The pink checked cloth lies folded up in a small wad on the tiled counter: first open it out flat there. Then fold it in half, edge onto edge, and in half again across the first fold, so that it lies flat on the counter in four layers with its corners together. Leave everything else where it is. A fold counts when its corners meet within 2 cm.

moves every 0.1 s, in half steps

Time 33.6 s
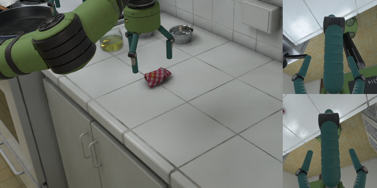C533 R493624477500600500558500419102e461581416 L435617549500600500558500419102e379578587

R500500500500500500486
R499514523503516499500
R496536561506544496473
R493556593509564495500
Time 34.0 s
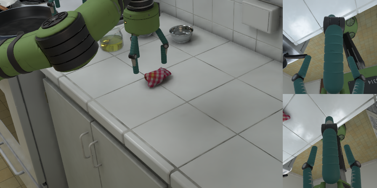C533 R493628483501600502544501410074e462581418 L435617548500600500558500419102e379578587

R493562608510574496483
R493564610512576497500
R493562608514576497482e518498571
R494562606516576498500e514500573
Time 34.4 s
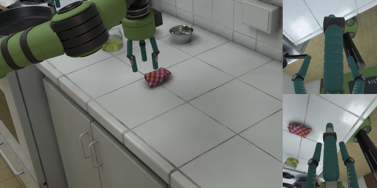C533 R492640503506600507497508400046e466581431 L435617549500600500558500419102e379578587

R494562606517576501482e513504577
R493564608519576501500
R493564608519574501500
R495550585514558502500
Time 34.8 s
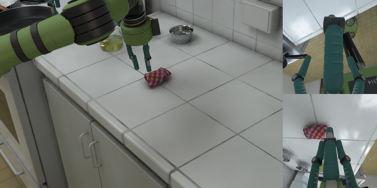C533 R490652523510599514452517414032e468582446 L435617549500600500558500419102e379578587

R496526546508532501500
R500506515504512500500
R500500500
hold
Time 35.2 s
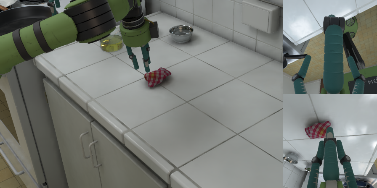C533 R490654526511598516444519419032e468584451 L435617549500600500558500419102e379578587

hold
R504526502
R509564504
R510586502
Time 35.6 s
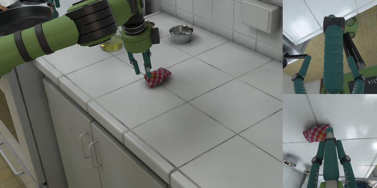C533 R490661527511598516444519419032e469586452 L435617549500600500558500419102e379578587

R507580503
R504560502
R500544500501500498489
R501528503
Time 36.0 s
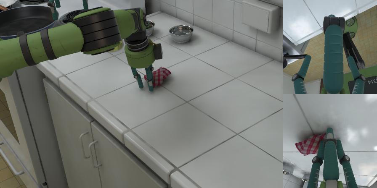C533 R491671527511598516444519419023e470592454 L435617549500600500558500419102e379578587

R504514506500500500482
R507506509
R507504509499500502494
R509504510499500502494
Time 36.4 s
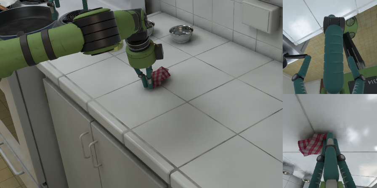C533 R492672529511598516444520419007e470593455 L435617549500600500558500419102e379578587

R509506510
R508506508
R505506504500500500500
Re499494508
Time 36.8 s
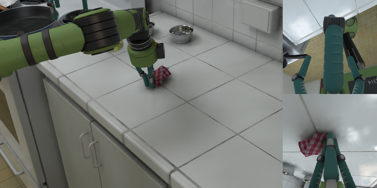C533 R493672530511598516444519419007e470594457 L435617549500600500558500419102e379578587

hold
hold
hold
hold
R512474498
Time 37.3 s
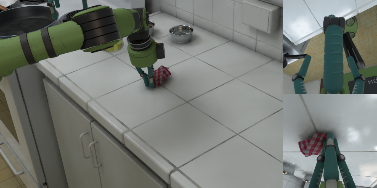C533 R493672530511598516444519419007e470593457 L435617549500600500558500419102e379578587

R522444494
R534420493
R534414491
R537414490498500499500
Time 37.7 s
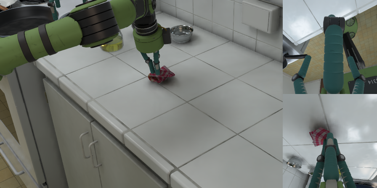C533 R499658529511598516444519419007e469589455 L435617549500600500558500419102e379578587

R540414489495502496500
R544416488495502496500
R549416488495502496500
R549416488495502496500
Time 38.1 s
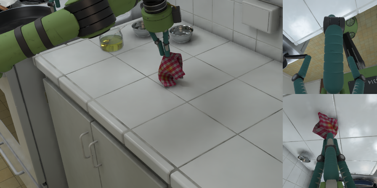C533 R508642526513598513444518419007e468584457 L435617549500600500558500419102e379578587

R544422488495500496500
R529446493497500497500
hold
hold
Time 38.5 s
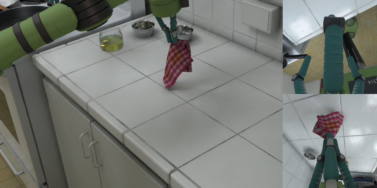C533 R512633525515598512444518419007e466581460 L435617549500600500558500419102e379578587

hold
R501500498
hold
hold
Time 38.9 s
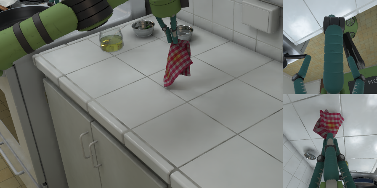C533 R512633525515598511444518419007e466581460 L435617549500600500558500419102e379578587

hold
hold
hold
hold
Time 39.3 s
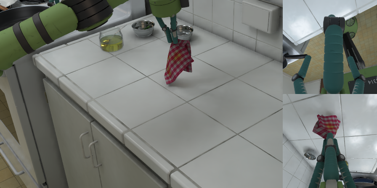C533 R512633525515598511444518419007e466581460 L435617549500600500558500419102e379578587

hold
hold
hold
hold
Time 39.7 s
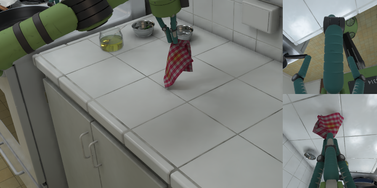C533 R512633525515598512444518419007e466581460 L435617549500600500558500419102e379578587

hold
hold
hold
hold
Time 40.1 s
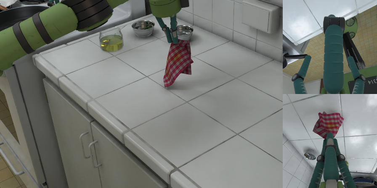C533 R512633525515598511444518419007e466581460 L435617549500600500558500419102e379578587

hold
hold
hold
hold
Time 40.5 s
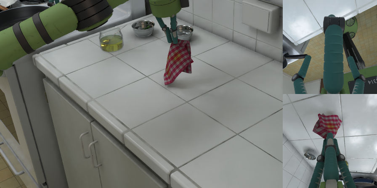C533 R512633525515598511444518419007e466581460 L435617549500600500558500419102e379578587

hold
hold
hold
hold
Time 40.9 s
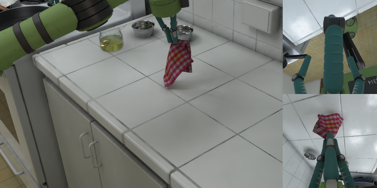C533 R512633525515598511444518419007e466581460 L435617549500600500558500419102e379578587

hold
hold
hold
hold
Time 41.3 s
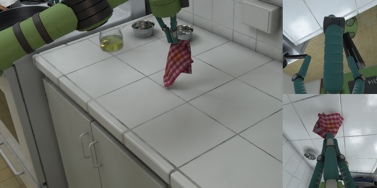C533 R512633525515598511444518419007e466581460 L435617549500600500558500419102e379578587

hold
hold
hold
hold
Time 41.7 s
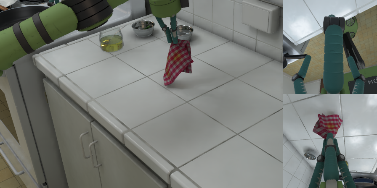C533 R512633525515598511444518419007e466581460 L435617549500600500558500419102e379578587

hold
hold
R507504505505528504500
R511508509510558507500
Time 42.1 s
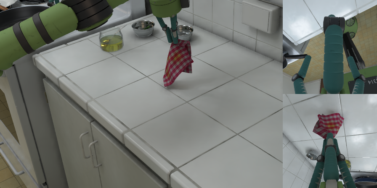C533 R513634526515598512436519425007e466581460 L435617549500600500558500419102e379578587

R509514508513576510500
R500520500515574511500e500496494
R484528480512550507500e505494458
R466534462508524501500
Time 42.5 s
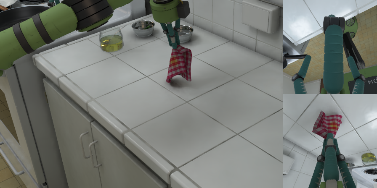C533 R512638524514598514411519458007e466581459 L435617549500600500558500419102e379578587

R450542448505506498500
R444546444504500495500
R444548444504500495500
R446550449504500495500
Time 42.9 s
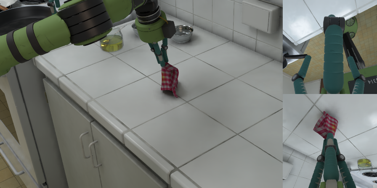C533 R502646514518597516412523460007e467581442 L435617549500600500558500419102e379578587

R450550453505500498500
R453550456505500498500
R454548455504500495500
R452550454504500495500e493528439
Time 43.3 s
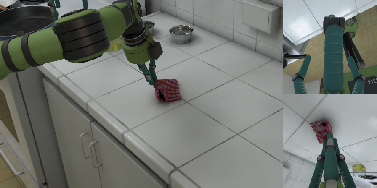C533 R495655507520596519412526460006e467584430 L435617549500600500558500419102e379578587

R451552451504500495500e493536440
R449554450504500495500e491548435
R448550448506500496500e485552433
R449546450506500496500
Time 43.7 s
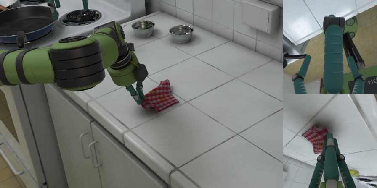C533 R484665496524594523413531461006e465592418 L435617549500600500558500419102e379578587

R452538454
R458532461501500498514
R474518474
R488504486500500500531
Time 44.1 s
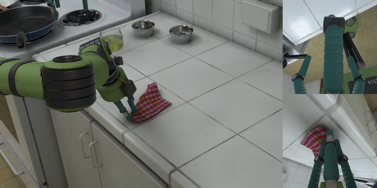C533 R478670489525594524414533462024e462597409 L435617549500600500558500419102e379578587

R494492493
R492480492499500502519
R491462492
R499446493497500501514
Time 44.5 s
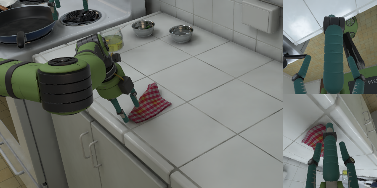C533 R476665488525594524413532462054e460596407 L435617549500600500558500419102e379578587

R532444496493500506500
R568448498486500513516
R593452500483500519500
R599450503482500521516
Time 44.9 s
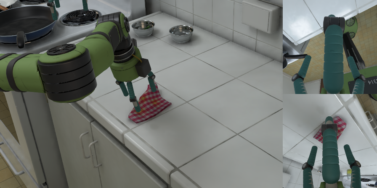C533 R489656488516597516411522460079e462592410 L435617549500600500558500419102e379578587

R599450503481500520500
R597450502481500518516
R595452501481500518500
R592454502484500517500
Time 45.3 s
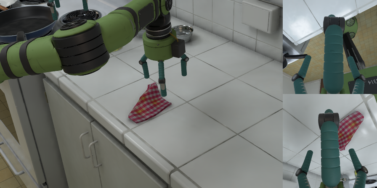C533 R507646488503600504410505458102e467587425 L435617549500600500558500419102e379578587

R565468501488500512500
hold
hold
hold
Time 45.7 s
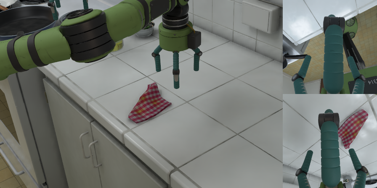C533 R512643489499600500410499457102e468586434 L435617549500600500558500419102e379578587

hold
hold
hold
R502500501
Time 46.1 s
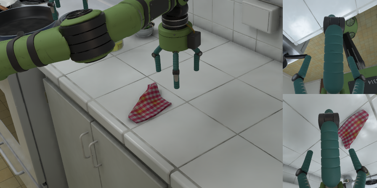C533 R513643488500600500409500457102e468586434 L435617549500600500558500419102e379578587

R502500501
hold
hold
hold
R487526510495466496481
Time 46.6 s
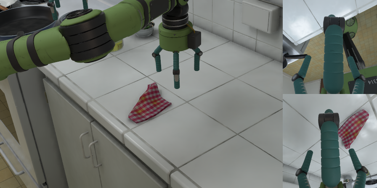C533 R513643489500600500409500458102e468586434 L435617549500600500558500419102e379578587

R472552521492434494463
R462572529488412493500e503512508
R461572531487408495460e505512515
R461572531484408496479
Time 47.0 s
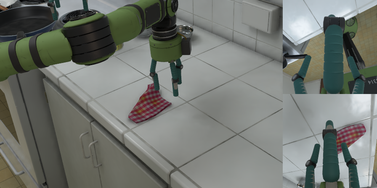C533 R507654493505600495440499420052e469588436 L435617549500600500558500419102e379578587

R462570527484414497500
R475568518490442498500
R488562508496472498500
R497552501
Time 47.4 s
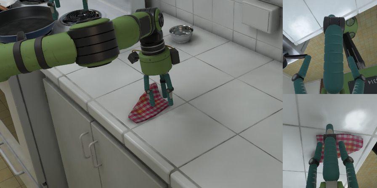C533 R502667497510599490476493403045e470593439 L435617549500600500558500419102e379578587

R502540496
R518522479
R534508460
R547506446
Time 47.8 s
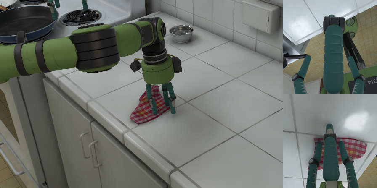C533 R504672494511599491477494403046e471595438 L435617549500600500558500419102e379578587

R551506441
R551506441
R549506440
R549506440
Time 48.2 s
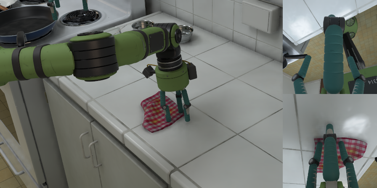C533 R513672484510599491477494403046e470597433 L435617549500600500558500419102e379578587

R550506439
R550506439
R548502442
R534478460e498486495
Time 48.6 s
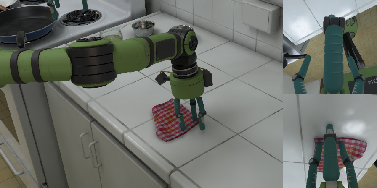C533 R522671474510599491477494403046e470598430 L435617549500600500558500419102e379578587

R519448482499500502528e496474498
R518416510505500504500
R523402527509500510540
R533396536513500514540
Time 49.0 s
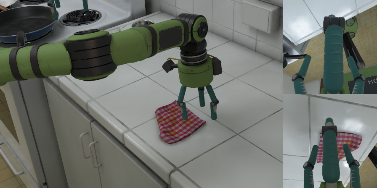C533 R526659473507600494477496403083e470594432 L435617549500600500558500419102e379578587

R535404536513500514520
R524436525509500510500
hold
hold
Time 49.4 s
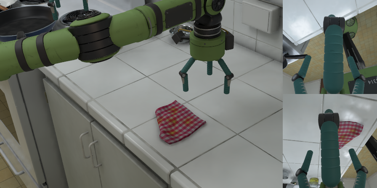C533 R531646478500600500477500403102e470591443 L435617549500600500558500419102e379578587

R501500498
hold
hold
R489524515502536494486
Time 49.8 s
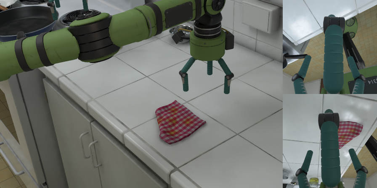C533 R531646478500600500477500403102e470591444 L435617549500600500558500419102e379578587

R478548527506572492473
R469564532508596491500
R468564534510602491472
R467564536512602492500e498506475
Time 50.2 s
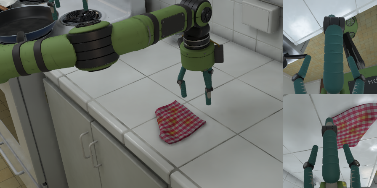C533 R527654483505600502438505422072e470593437 L435617549500600500558500419102e379578587

R468564534512596492500
R479562524509566493500
R489560511
R497552501
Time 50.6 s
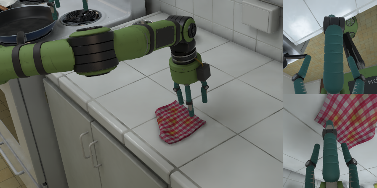C533 R522666488512599504408512464061e470595435 L435617549500600500558500419102e379578587

R499540502502496501500
R500522522502470501500
R497508542500444500500
R490506559500424500500
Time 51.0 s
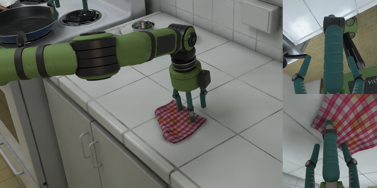C533 R522672491511599506414513451062e471598437 L435617548500600500558500419102e379578587

R486506564500418500500
R478506558500418500500
R471506553500418500500
R462506549500416500500
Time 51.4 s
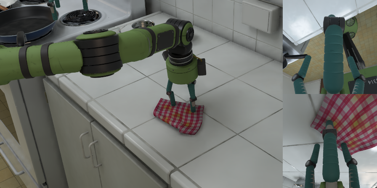C533 R518672502507599510449512415061e471600443 L435617549500600500558500419102e379578587

R455506546500416500500e501502518
R449506539499416502500e499496513
R445506533499418502500
R442506525499418502500
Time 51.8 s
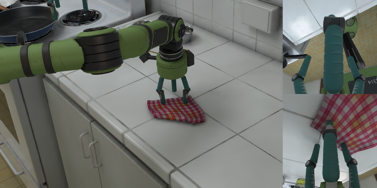C533 R509672509501599512499512401061e471600446 L435617549500600500558500419102e379578587

R438506517501418503500
R438506508501416503500
R437506499501416503500
R437506491499416502500
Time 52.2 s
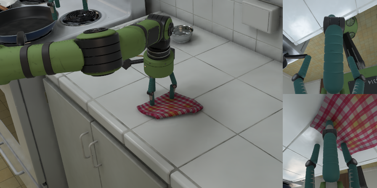C533 R500672512495599511543512410061e471600444 L435617549500600500558500419102e379578587

R437506489499422502500
R441506512499446502500
R443506541
R445506564e499494548
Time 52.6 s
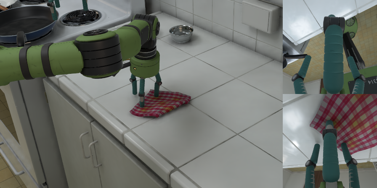C533 R488672513491599508576512436062e471600444 L435617548500600500558500419102e379578587

R446506571
R446506571
R450500566
R466476544
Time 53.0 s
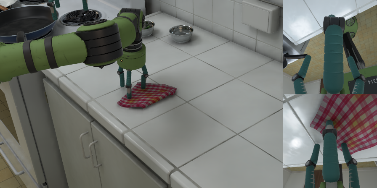C533 R478672525491599507577511437061e471599454 L435617549500600500558500419102e379578587

R483448519502500501513
R495424491499506497500
R497416471493512495524
R497416462492516492500e494446474
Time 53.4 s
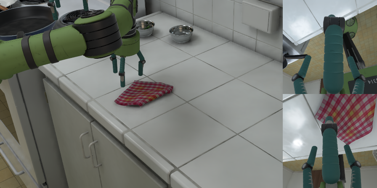C533 R476660526493600506574510434085e470593454 L435617549500600500558500419102e379578587

R499418461491518492518e490442472
R499418461491518492500e489448474
R499422462491518492500e489456476
R498448475
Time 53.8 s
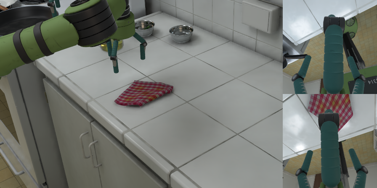C533 R476645519499600502567502425102e469584448 L435617549500600500558500419102e379578587

R500476489
R501496498
hold
hold
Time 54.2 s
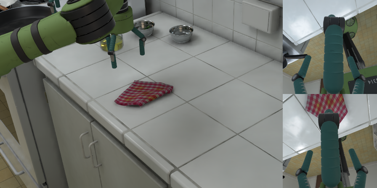C533 R476642517500600500565500424102e468582447 L435617549500600500558500419102e379578587

R525528487505504504476
R548558473511506509460
R567578459515510511460
R572582459517510511460
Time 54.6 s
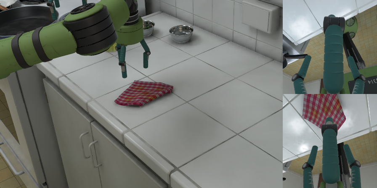C533 R482650513496600506562507422064e470588442 L435617549500600500558500419102e379578587

R571580461517510511465
R563578464515508511500
R541570476510506507500
R518564488e503528497
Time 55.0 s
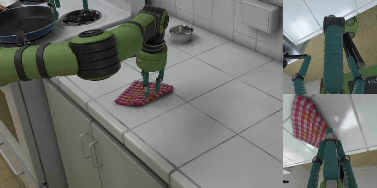C533 R494665507489598515557519420029e471598436 L435617549500600500558500419102e379578587

R505552498e502514505
R499538502500500500490e501508507
R496522505e501506507
R494508508500500500489e500502504
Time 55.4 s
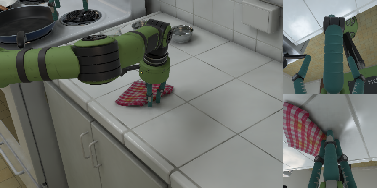C533 R495672507489598516557520420019e471600437 L435617549500600500558500419102e379578587

R492504509e501502507
R493504510498500499494
R493504510498500499495
R493504510
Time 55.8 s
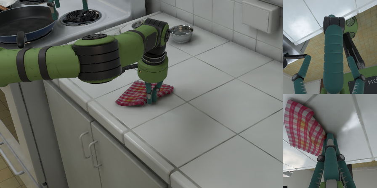C533 R494672509489598516557519420005e471600438 L435617549500600500558500419102e379578587

hold
hold
hold
hold
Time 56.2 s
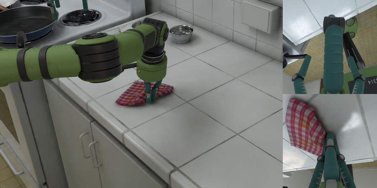C533 R493672509489598516557519420005e471600438 L435617549500600500558500419102e379578587

R493490506490500493500
R488476512476500485500
R485462520461498475500
R487454521453498467500
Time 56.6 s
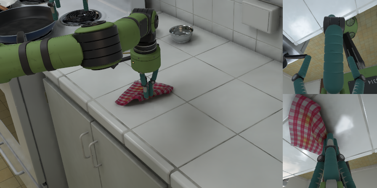C533 R491668512500600500558500419005e471596445 L435617549500600500558500419102e379578587

R489454517447500462500
R492460514447500462500
R493472510447500462490
R497482507450500464500
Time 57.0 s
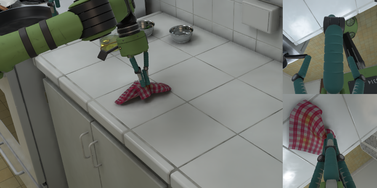C533 R489661514523591467553459426004e468589464 L435617549500600500558500419102e379578587

R498490504465500474500
hold
hold
hold
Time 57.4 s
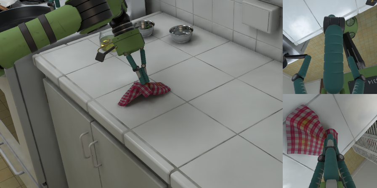C533 R489660514531585457549447431003e464588473 L435617549500600500558500419102e379578587

R501502498500500500500
hold
hold
hold
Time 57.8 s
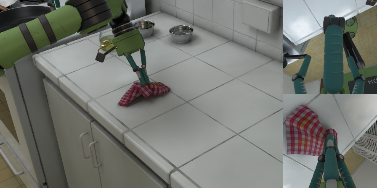C533 R489660514531585457549447431003e464589473 L435617549500600500558500419102e379578587

hold
hold
hold
R497498501
hold
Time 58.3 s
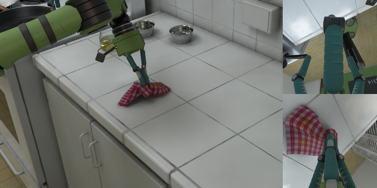C533 R489660514531585457549447431003e464588473 L435617549500600500558500419102e379578587

hold
hold
R502516496
R506530492502500501500
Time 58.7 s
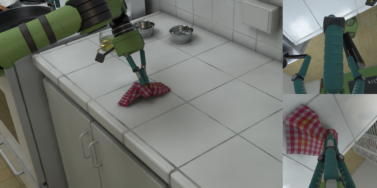C533 R489662514531585457549447431003e464589473 L435617549500600500558500419102e379578587

R511540485507500505500
R515538480517500511500
R518534473528500521500
R519528471538500527500e525508406
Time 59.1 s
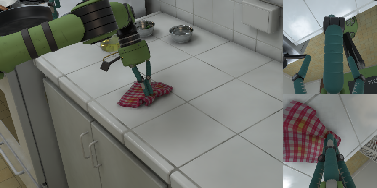C533 R492668510523592468553460425003e468592466 L435617549500600500558500419102e379578587

R518522473544500529500
R516518477544500529512
R513514479535500526500
R513512484525500519522
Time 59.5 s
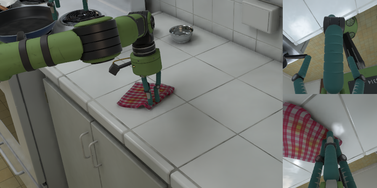C533 R495671506506599492558490419018e471595448 L435617549500600500558500419102e379578587

R511508483515500511500
R511506483508500506519
R512504481505500504500
R511500485
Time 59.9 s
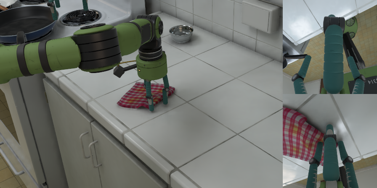C533 R497672503501600498558498419043e471596442 L435617549500600500558500419102e379578587

R507474490
R499446497500500500520
R476424516
R450418531500500500529
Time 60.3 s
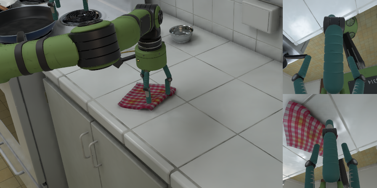C533 R495662504501600499558498419066e471593440 L435617549500600500558500419102e379578587

R434418544502500501500
R430418547502500501528e491452520
R431420545501500503500
R433424541
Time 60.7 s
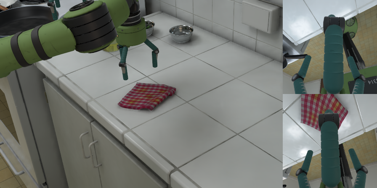C533 R484649511501600500558499419102e469585443 L435617549500600500558500419102e379578587

R454448526
R477476512
hold
hold
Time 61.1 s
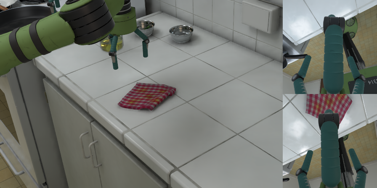C533 R478642514500600500558500419102e468582445 L435617549500600500558500419102e379578587

hold
hold
hold
R529530484505494504477
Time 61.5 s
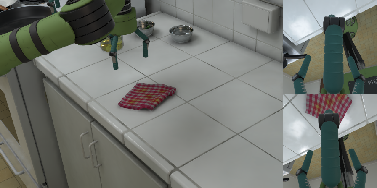C533 R478642514500600500559500419101e468582445 L435617549500600500558500419102e379578587

R557558468509486508460
R578580455514482513460
R580580454514480513460
R578580455515480511471
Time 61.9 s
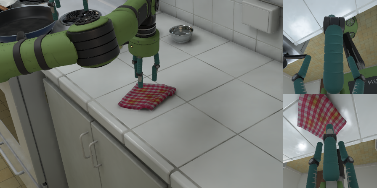C533 R492656507491599507567511427035e470591439 L435617548500600500558500419102e379578587

R571576461513482510500
R548572473508488506500
R523564488
R505552498e501518503
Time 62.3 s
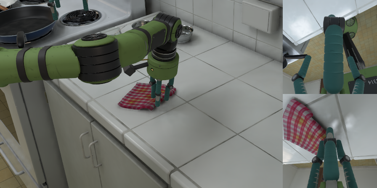C533 R500669502487598512571518432030e471600437 L435617549500600500558500419102e379578587

R497538501501500498490e501510503
R496520505e499500502
R492508508500500500488e499502502
R490504509e500500504
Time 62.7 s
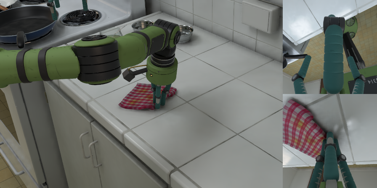C533 R499672503488598512571518432012e471601437 L435617549500600500558500419102e379578587

R490504509500500500494
R490504509500500500495
R490504509
hold
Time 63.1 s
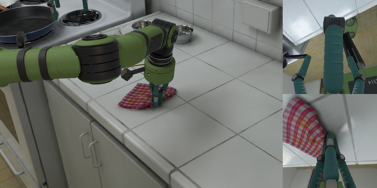C533 R498672504488598512571518432007e471601438 L435617549500600500558500419102e379578587

hold
hold
hold
R493490506491500492500
R489476511482500481500
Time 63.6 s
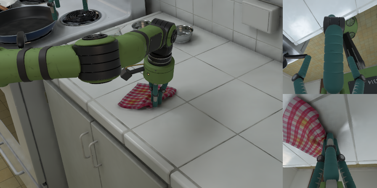C533 R497672504488598512571517432007e471600438 L435617549500600500558500419102e379578587

R481464518469500470500
R478460521462500462500
R475468524456500455500
R474480526455500453500
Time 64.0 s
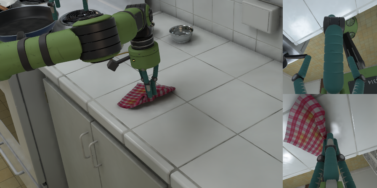C533 R493666508511599489572484432006e471592449 L435617549500600500558500419102e379578587

R476494527453500452500
R479504524455500453500
R487504516468500467500e476492588
hold
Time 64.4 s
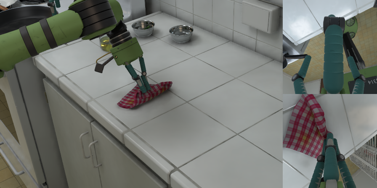C533 R489665512536587466563450440006e466589468 L435617549500600500558500419102e379578587

hold
R500502496500500500500
hold
hold
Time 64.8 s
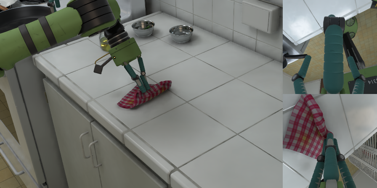C533 R489665512540584463561446442006e466589470 L435617548500600500558500419102e379578587

R499500502
hold
hold
hold
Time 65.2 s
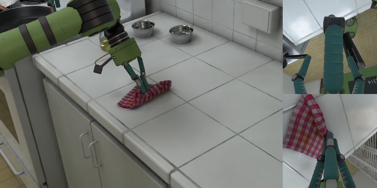C533 R489665512540584463561446442006e466589470 L435617549500600500558500419102e379578587

R500498500500500500512
R499498502500500500527
R500496500501500503500
R503496497506500507508
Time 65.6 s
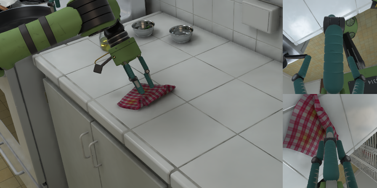C533 R489665513539584463561446442033e466589470 L435617549500600500558500419102e379578587

R515498485516500518500
R530502471528500527500
R541506459533500534500
R543506455536500537505
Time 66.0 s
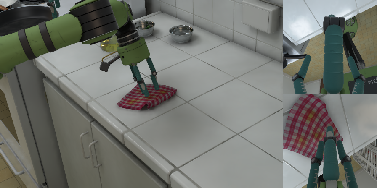C533 R492665509529592473567461437036e469589457 L435617549500600500558500419102e379578587

R538494462535500536500
R526478474532502533521
R491454496522506520500
R455438518512510512530
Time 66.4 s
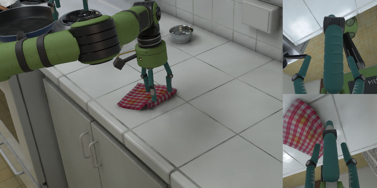C533 R499663503507600493572491431060e470592442 L435617549500600500558500419102e379578587

R430426531507514505500
R422424534505516504530
R422424534505518504500e489456506
R430430531504516506500
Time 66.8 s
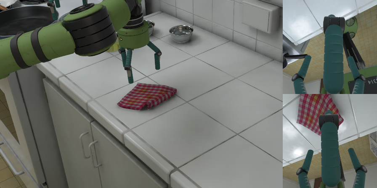C533 R484648509502600499564498424102e469585441 L435617549500600500558500419102e379578587

R453454519502510505500
hold
R495496502
hold
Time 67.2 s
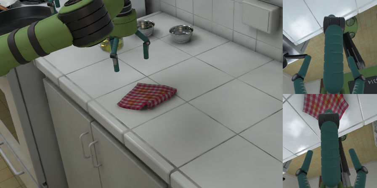C533 R478642511500600500561500421102e468581442 L435617549500600500558500419102e379578587

hold
R513542516500500500461
R525586532500500500460
R534618543500500500460
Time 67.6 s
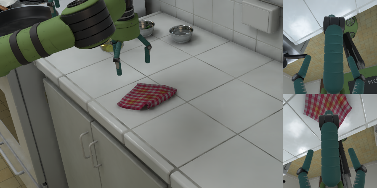C533 R480648514500600500561500421091e469585446 L435617548500600500558500419102e379578587

R536618543500500500460
R525600528501500498460e507546540
R510576513503500499472e504532521
R502554501
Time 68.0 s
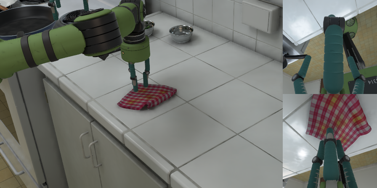C533 R485667520499600499561500421024e470594454 L435617549500600500558500419102e379578587

R497538501
R485522515501500498500
R469510532
R455504544
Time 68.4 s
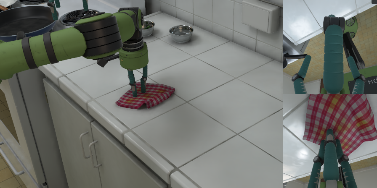C533 R482672522500600500561500421023e470596456 L435617548500600500558500419102e379578587

R453506545
R455506546
R458500543
R470476531
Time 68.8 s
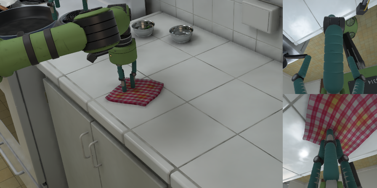C533 R474672530500600500561500421023e469596463 L435617549500600500558500419102e379578587

R484448513499500502526
R494426489
R494422467500500500540e499454461
R493424456500500500538e500454450
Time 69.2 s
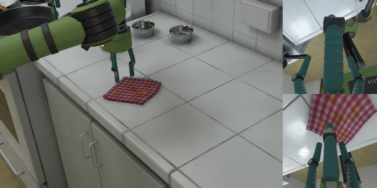C533 R472661530500600500561500421061e468590461 L435617549500600500558500419102e379578587

R494426454500500500540e498458449
R493428456500500500527e497464451
R493432460e495468455
R495454472e495478470
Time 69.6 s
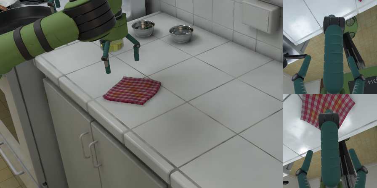C533 R471647521501600500561500421102e468583451 L435617549500600500558500419102e379578587

R498478488499500502500
hold
hold
hold
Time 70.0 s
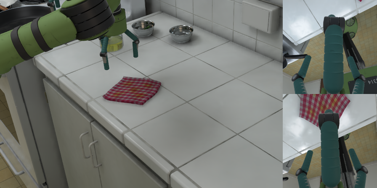C533 R471644520500600500561500421102e468581450 L435617549500600500558500419102e379578587

hold
hold
R522526529497502501476
R547552559492502503460
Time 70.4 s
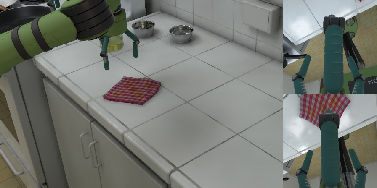C533 R471645521500600500561500421097e468582452 L435617548500600500558500419102e379578587

R562572580490504504460
R564572584490504504460
R559566577492504503473
R551556565493502501500
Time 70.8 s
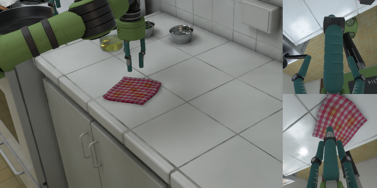C533 R483658536496600493559496419031e465592473 L435617549500600500558500419102e379578587

R540552554496502500500
R525556532
R511558515
R503550503
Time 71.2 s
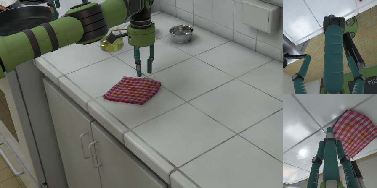C533 R488669543495599490558495419031e460602486 L435617549500600500558500419102e379578587

R501534498501500498490
R499518493
R498506490500500500479
R495506487
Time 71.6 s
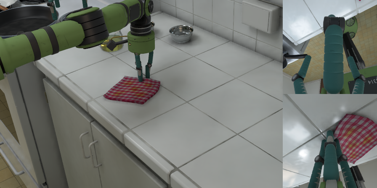C533 R487673542496599490558495419011e460604485 L435617549500600500558500419102e379578587

R497504488500500500494
R497506488500500500495
R496506490
hold
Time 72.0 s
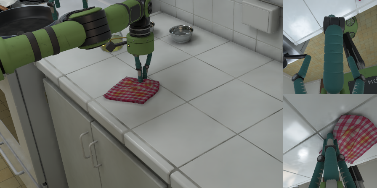C533 R487673540496599491558495419006e462603482 L435617549500600500558500419102e379578587

hold
hold
R498490495503500499500
R496474490508500497500
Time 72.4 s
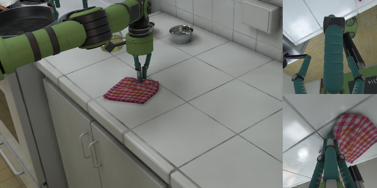C533 R486672539496600491558495419006e463602481 L435617549500600500558500419102e379578587

R494458484510500496500e519456449
R492450479510500496500
R485452468509500495500
R481458457510500496500
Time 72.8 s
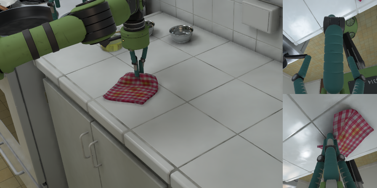C533 R484663535500600498558499419006e466594471 L435617549500600500558500419102e379578587

R476474449513500495500
R475488442518500493500
R467506425522500490500
R460516416524500490500
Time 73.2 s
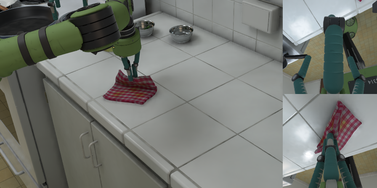C533 R480661525505600508558504419006e470590452 L435617549500600500558500419102e379578587

R463526428520500493500
R473530452515500495500
R488524477
hold
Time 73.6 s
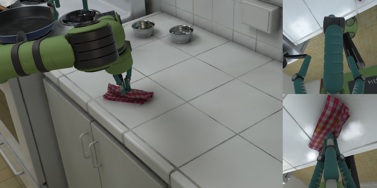C533 R475666514509598519558511419006e470592436 L435617548500600500558500419102e379578587

hold
hold
R498500499
hold
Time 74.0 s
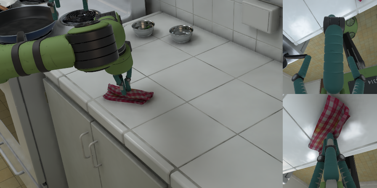C533 R475666514508598519558510419006e470592436 L435617549500600500558500419102e379578587

hold
hold
R500508500
R500516500
R502522501
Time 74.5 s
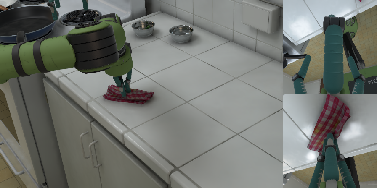C533 R475668514508598519558510419006e470593436 L435617549500600500558500419102e379578587

R501520503500500500512
R500510500
R497500497500500500527
R496490494
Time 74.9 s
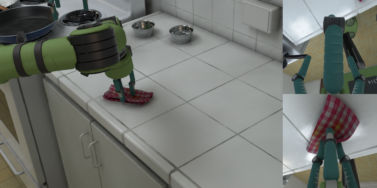C533 R475670514508598519558510419029e470594437 L435617549500600500558500419102e379578587

R497482492501500498517
R496466490
R492450488499502502508
R483446504495518507500e495466511
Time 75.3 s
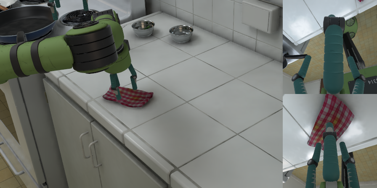C533 R474664512509598519558510419052e470592434 L435617549500600500558500419102e379578587

R475452522488536512507
R470460535485548515500
R468460539483552515507
R469460537481552514500
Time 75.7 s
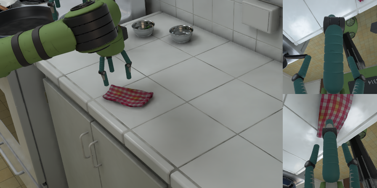C533 R468655518504600507530506405066e469586443 L435617549500600500558500419102e379578587

R471460533482548512500
R480474522488532508500
R489488511
R497498503500504500500
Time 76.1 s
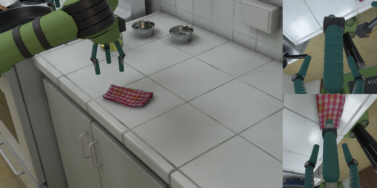C533 R465651522500600500511500401066e468582453 L435617549500600500558500419102e379578587

hold
hold
R491528505495500491486
R482554512491502481472e493498547
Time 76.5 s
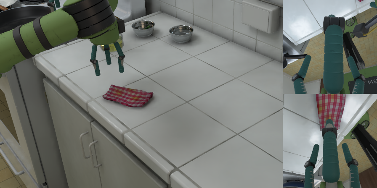C533 R464653522503600498511498401062e468582454 L435617548500600500558500419102e379578587

R473574517487504475500
R474572520489504474500
R482568512493502482500
R491562505
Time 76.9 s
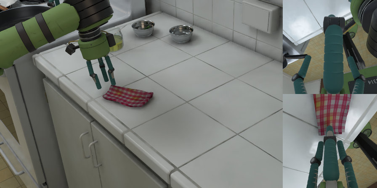C533 R460665525516598492508491401038e466584466 L435617549500600500558500419102e379578587

R499552497
R503538499502500501487
R506520496
R510508496500500500480
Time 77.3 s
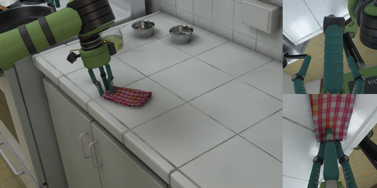C533 R460672525517598492508491401023e466588468 L435617549500600500558500419102e379578587

R517506492
R518504493500500500492
R518504493500500500493
R516504494500500500495
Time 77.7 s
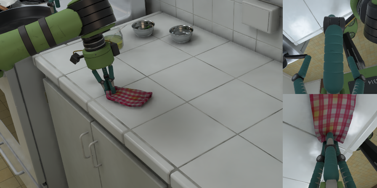C533 R463672524517598492508491401008e467588466 L435617549500600500558500419102e379578587

R511504494
hold
hold
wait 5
R506488496502500505500
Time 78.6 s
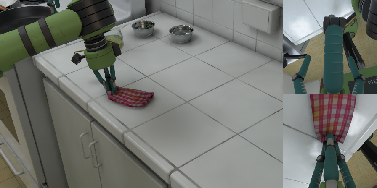C533 R464672523518598492508491401008e467588465 L435617549500600500558500419102e379578587

R511474494503500512500
R517458492508500517500
R519450491509500519500
R524446489509500519500
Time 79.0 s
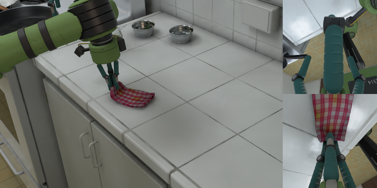C533 R466666522509600496508495400008e468587458 L435617549500600500558500419102e379578587

R530450486508500521500
R541460480510500524500
R551474476513500525500
R558490470513500525500e506520455
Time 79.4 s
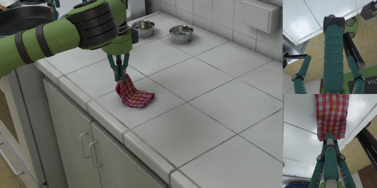C533 R473658519494600502509503400008e470588449 L435617549500600500558500419102e379578587

R560504471511500524500
R563518470510500522500
R559528473509500519500
R546532478507500514500
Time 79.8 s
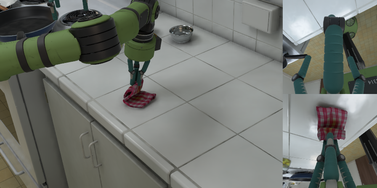C533 R485660513479597509508511401008e471593444 L435617549500600500558500419102e379578587

R527530488
R511520494
hold
R500502500
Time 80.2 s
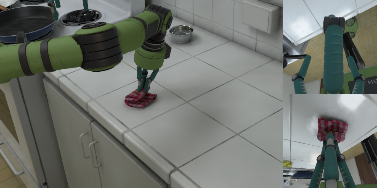C533 R488664512476597511507513401008e471597444 L435617549500600500558500419102e379578587

hold
hold
R500508500500510500500
R497516501500520500500
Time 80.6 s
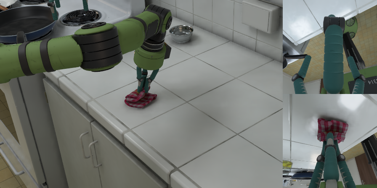C533 R488665512477597511506513401008e471597444 L435617549500600500558500419102e379578587

R497522501500526500500
R498522499500526500512
R501512498500518500500
R503500497500508500509
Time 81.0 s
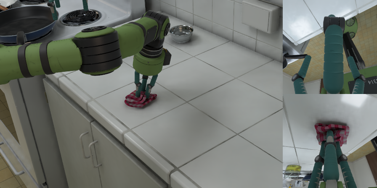C533 R488668512479597514491513401020e471598442 L435617549500600500558500419102e379578587

R506492496495502491500
R509488493489500485500
R515488489483500478500
R521484487482500475500
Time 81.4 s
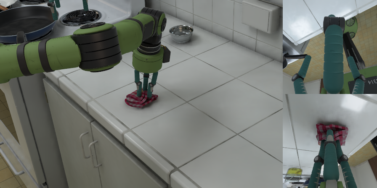C533 R490667510487599509490508401021e471595442 L435617549500600500558500419102e379578587

R522474483483500478500e495466511
R522458479486496481540e493462501
R511438459492476488540e490464467
R499424436496452494540e486468435
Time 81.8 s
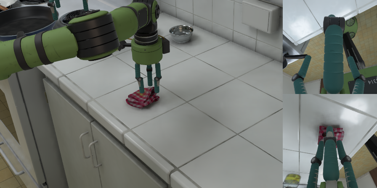C533 R493660506499600500496500400047e470589441 L435617549500600500558500419102e379578587

R489414417499438497540e481472416
R487416418500436500537e480480420
R491444444499456502500e484488445
R495474476
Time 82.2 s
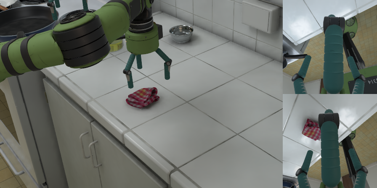C533 R492645492501600501532500405102e467585427 L435617548500600500558500419102e379578587

R499496497
hold
hold
R486520513500504504500
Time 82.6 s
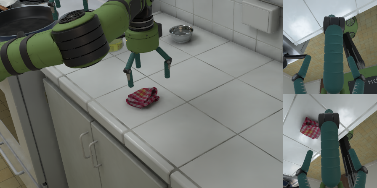C533 R492644492500600500534500406102e466585427 L435617549500600500558500419102e379578587

R470540531499508508500
R460556544498510510500
R459558546498510510500
R460558544498510510500
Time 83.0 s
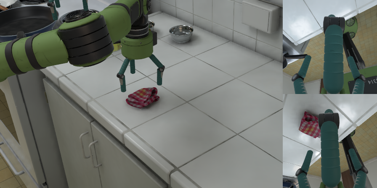C533 R486653498495600499529500404102e468587433 L435617549500600500558500419102e379578587

R461558540498510510500
R473560528499508508500
R486562512e506518518
R497562501e505522509
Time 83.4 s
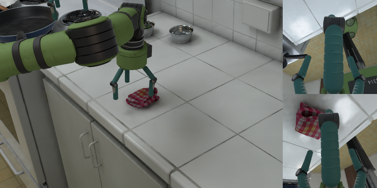C533 R480664504489599498523500403102e470591439 L435617549500600500558500419102e379578587

R501556498e504520506
R500544500
R500532500501500498490
R501516503
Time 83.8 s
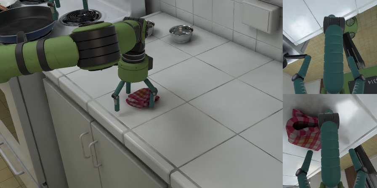C533 R480673504489599498524501403102e471595440 L435617549500600500558500419102e379578587

R502502505499500497482
R503494508497500497500
R503492508494500493475
R501492509491500492500
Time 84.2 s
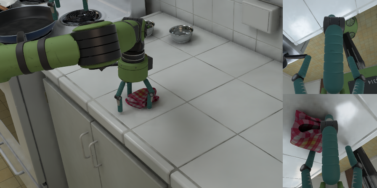C533 R481673505492600496523498403078e471594442 L435617549500600500558500419102e379578587

R499494508489500491500
R500498506
R499502502498500499525
R499508491503500503500
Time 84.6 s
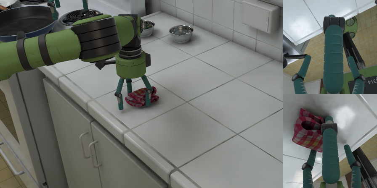C533 R480672506496600491523493403082e471593446 L435617549500600500558500419102e379578587

R498504484507500505500
R497466486
R502422490
R519396482503496497500
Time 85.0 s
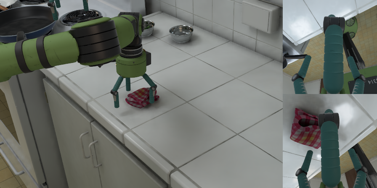C533 R480667504494600494523496403102e470591441 L435617549500600500558500419102e379578587

R536400465505492493500
R550406454508490491500e483464443
R551414452508490491500
R536442467
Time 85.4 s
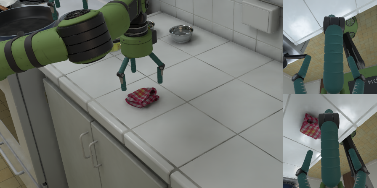C533 R488649497499600499529500404102e467585431 L435617549500600500558500419102e379578587

hold
R503494499500498500500
hold
hold
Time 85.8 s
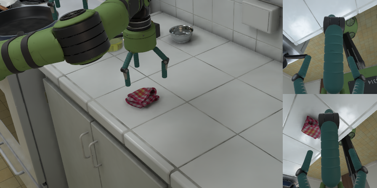C533 R490646495500600500530500405102e467584429 L435617549500600500558500419102e379578587

hold
hold
hold
hold
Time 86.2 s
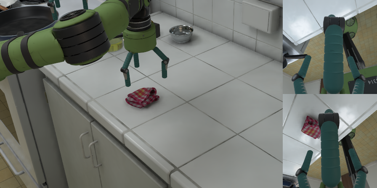C533 R490645495500600500530500405102e467584429 L435617549500600500558500419102e379578587

hold
hold
hold
hold
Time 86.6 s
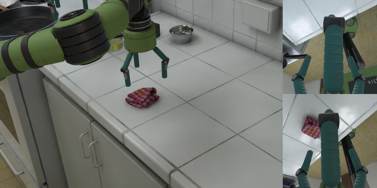C533 R490646495500600500530500405102e467584429 L435617549500600500558500419102e379578587

hold
hold
hold
hold
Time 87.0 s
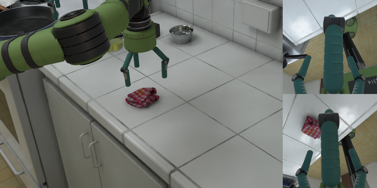C533 R490646495500600500530500405102e467584429 L435617549500600500558500419102e379578587

done
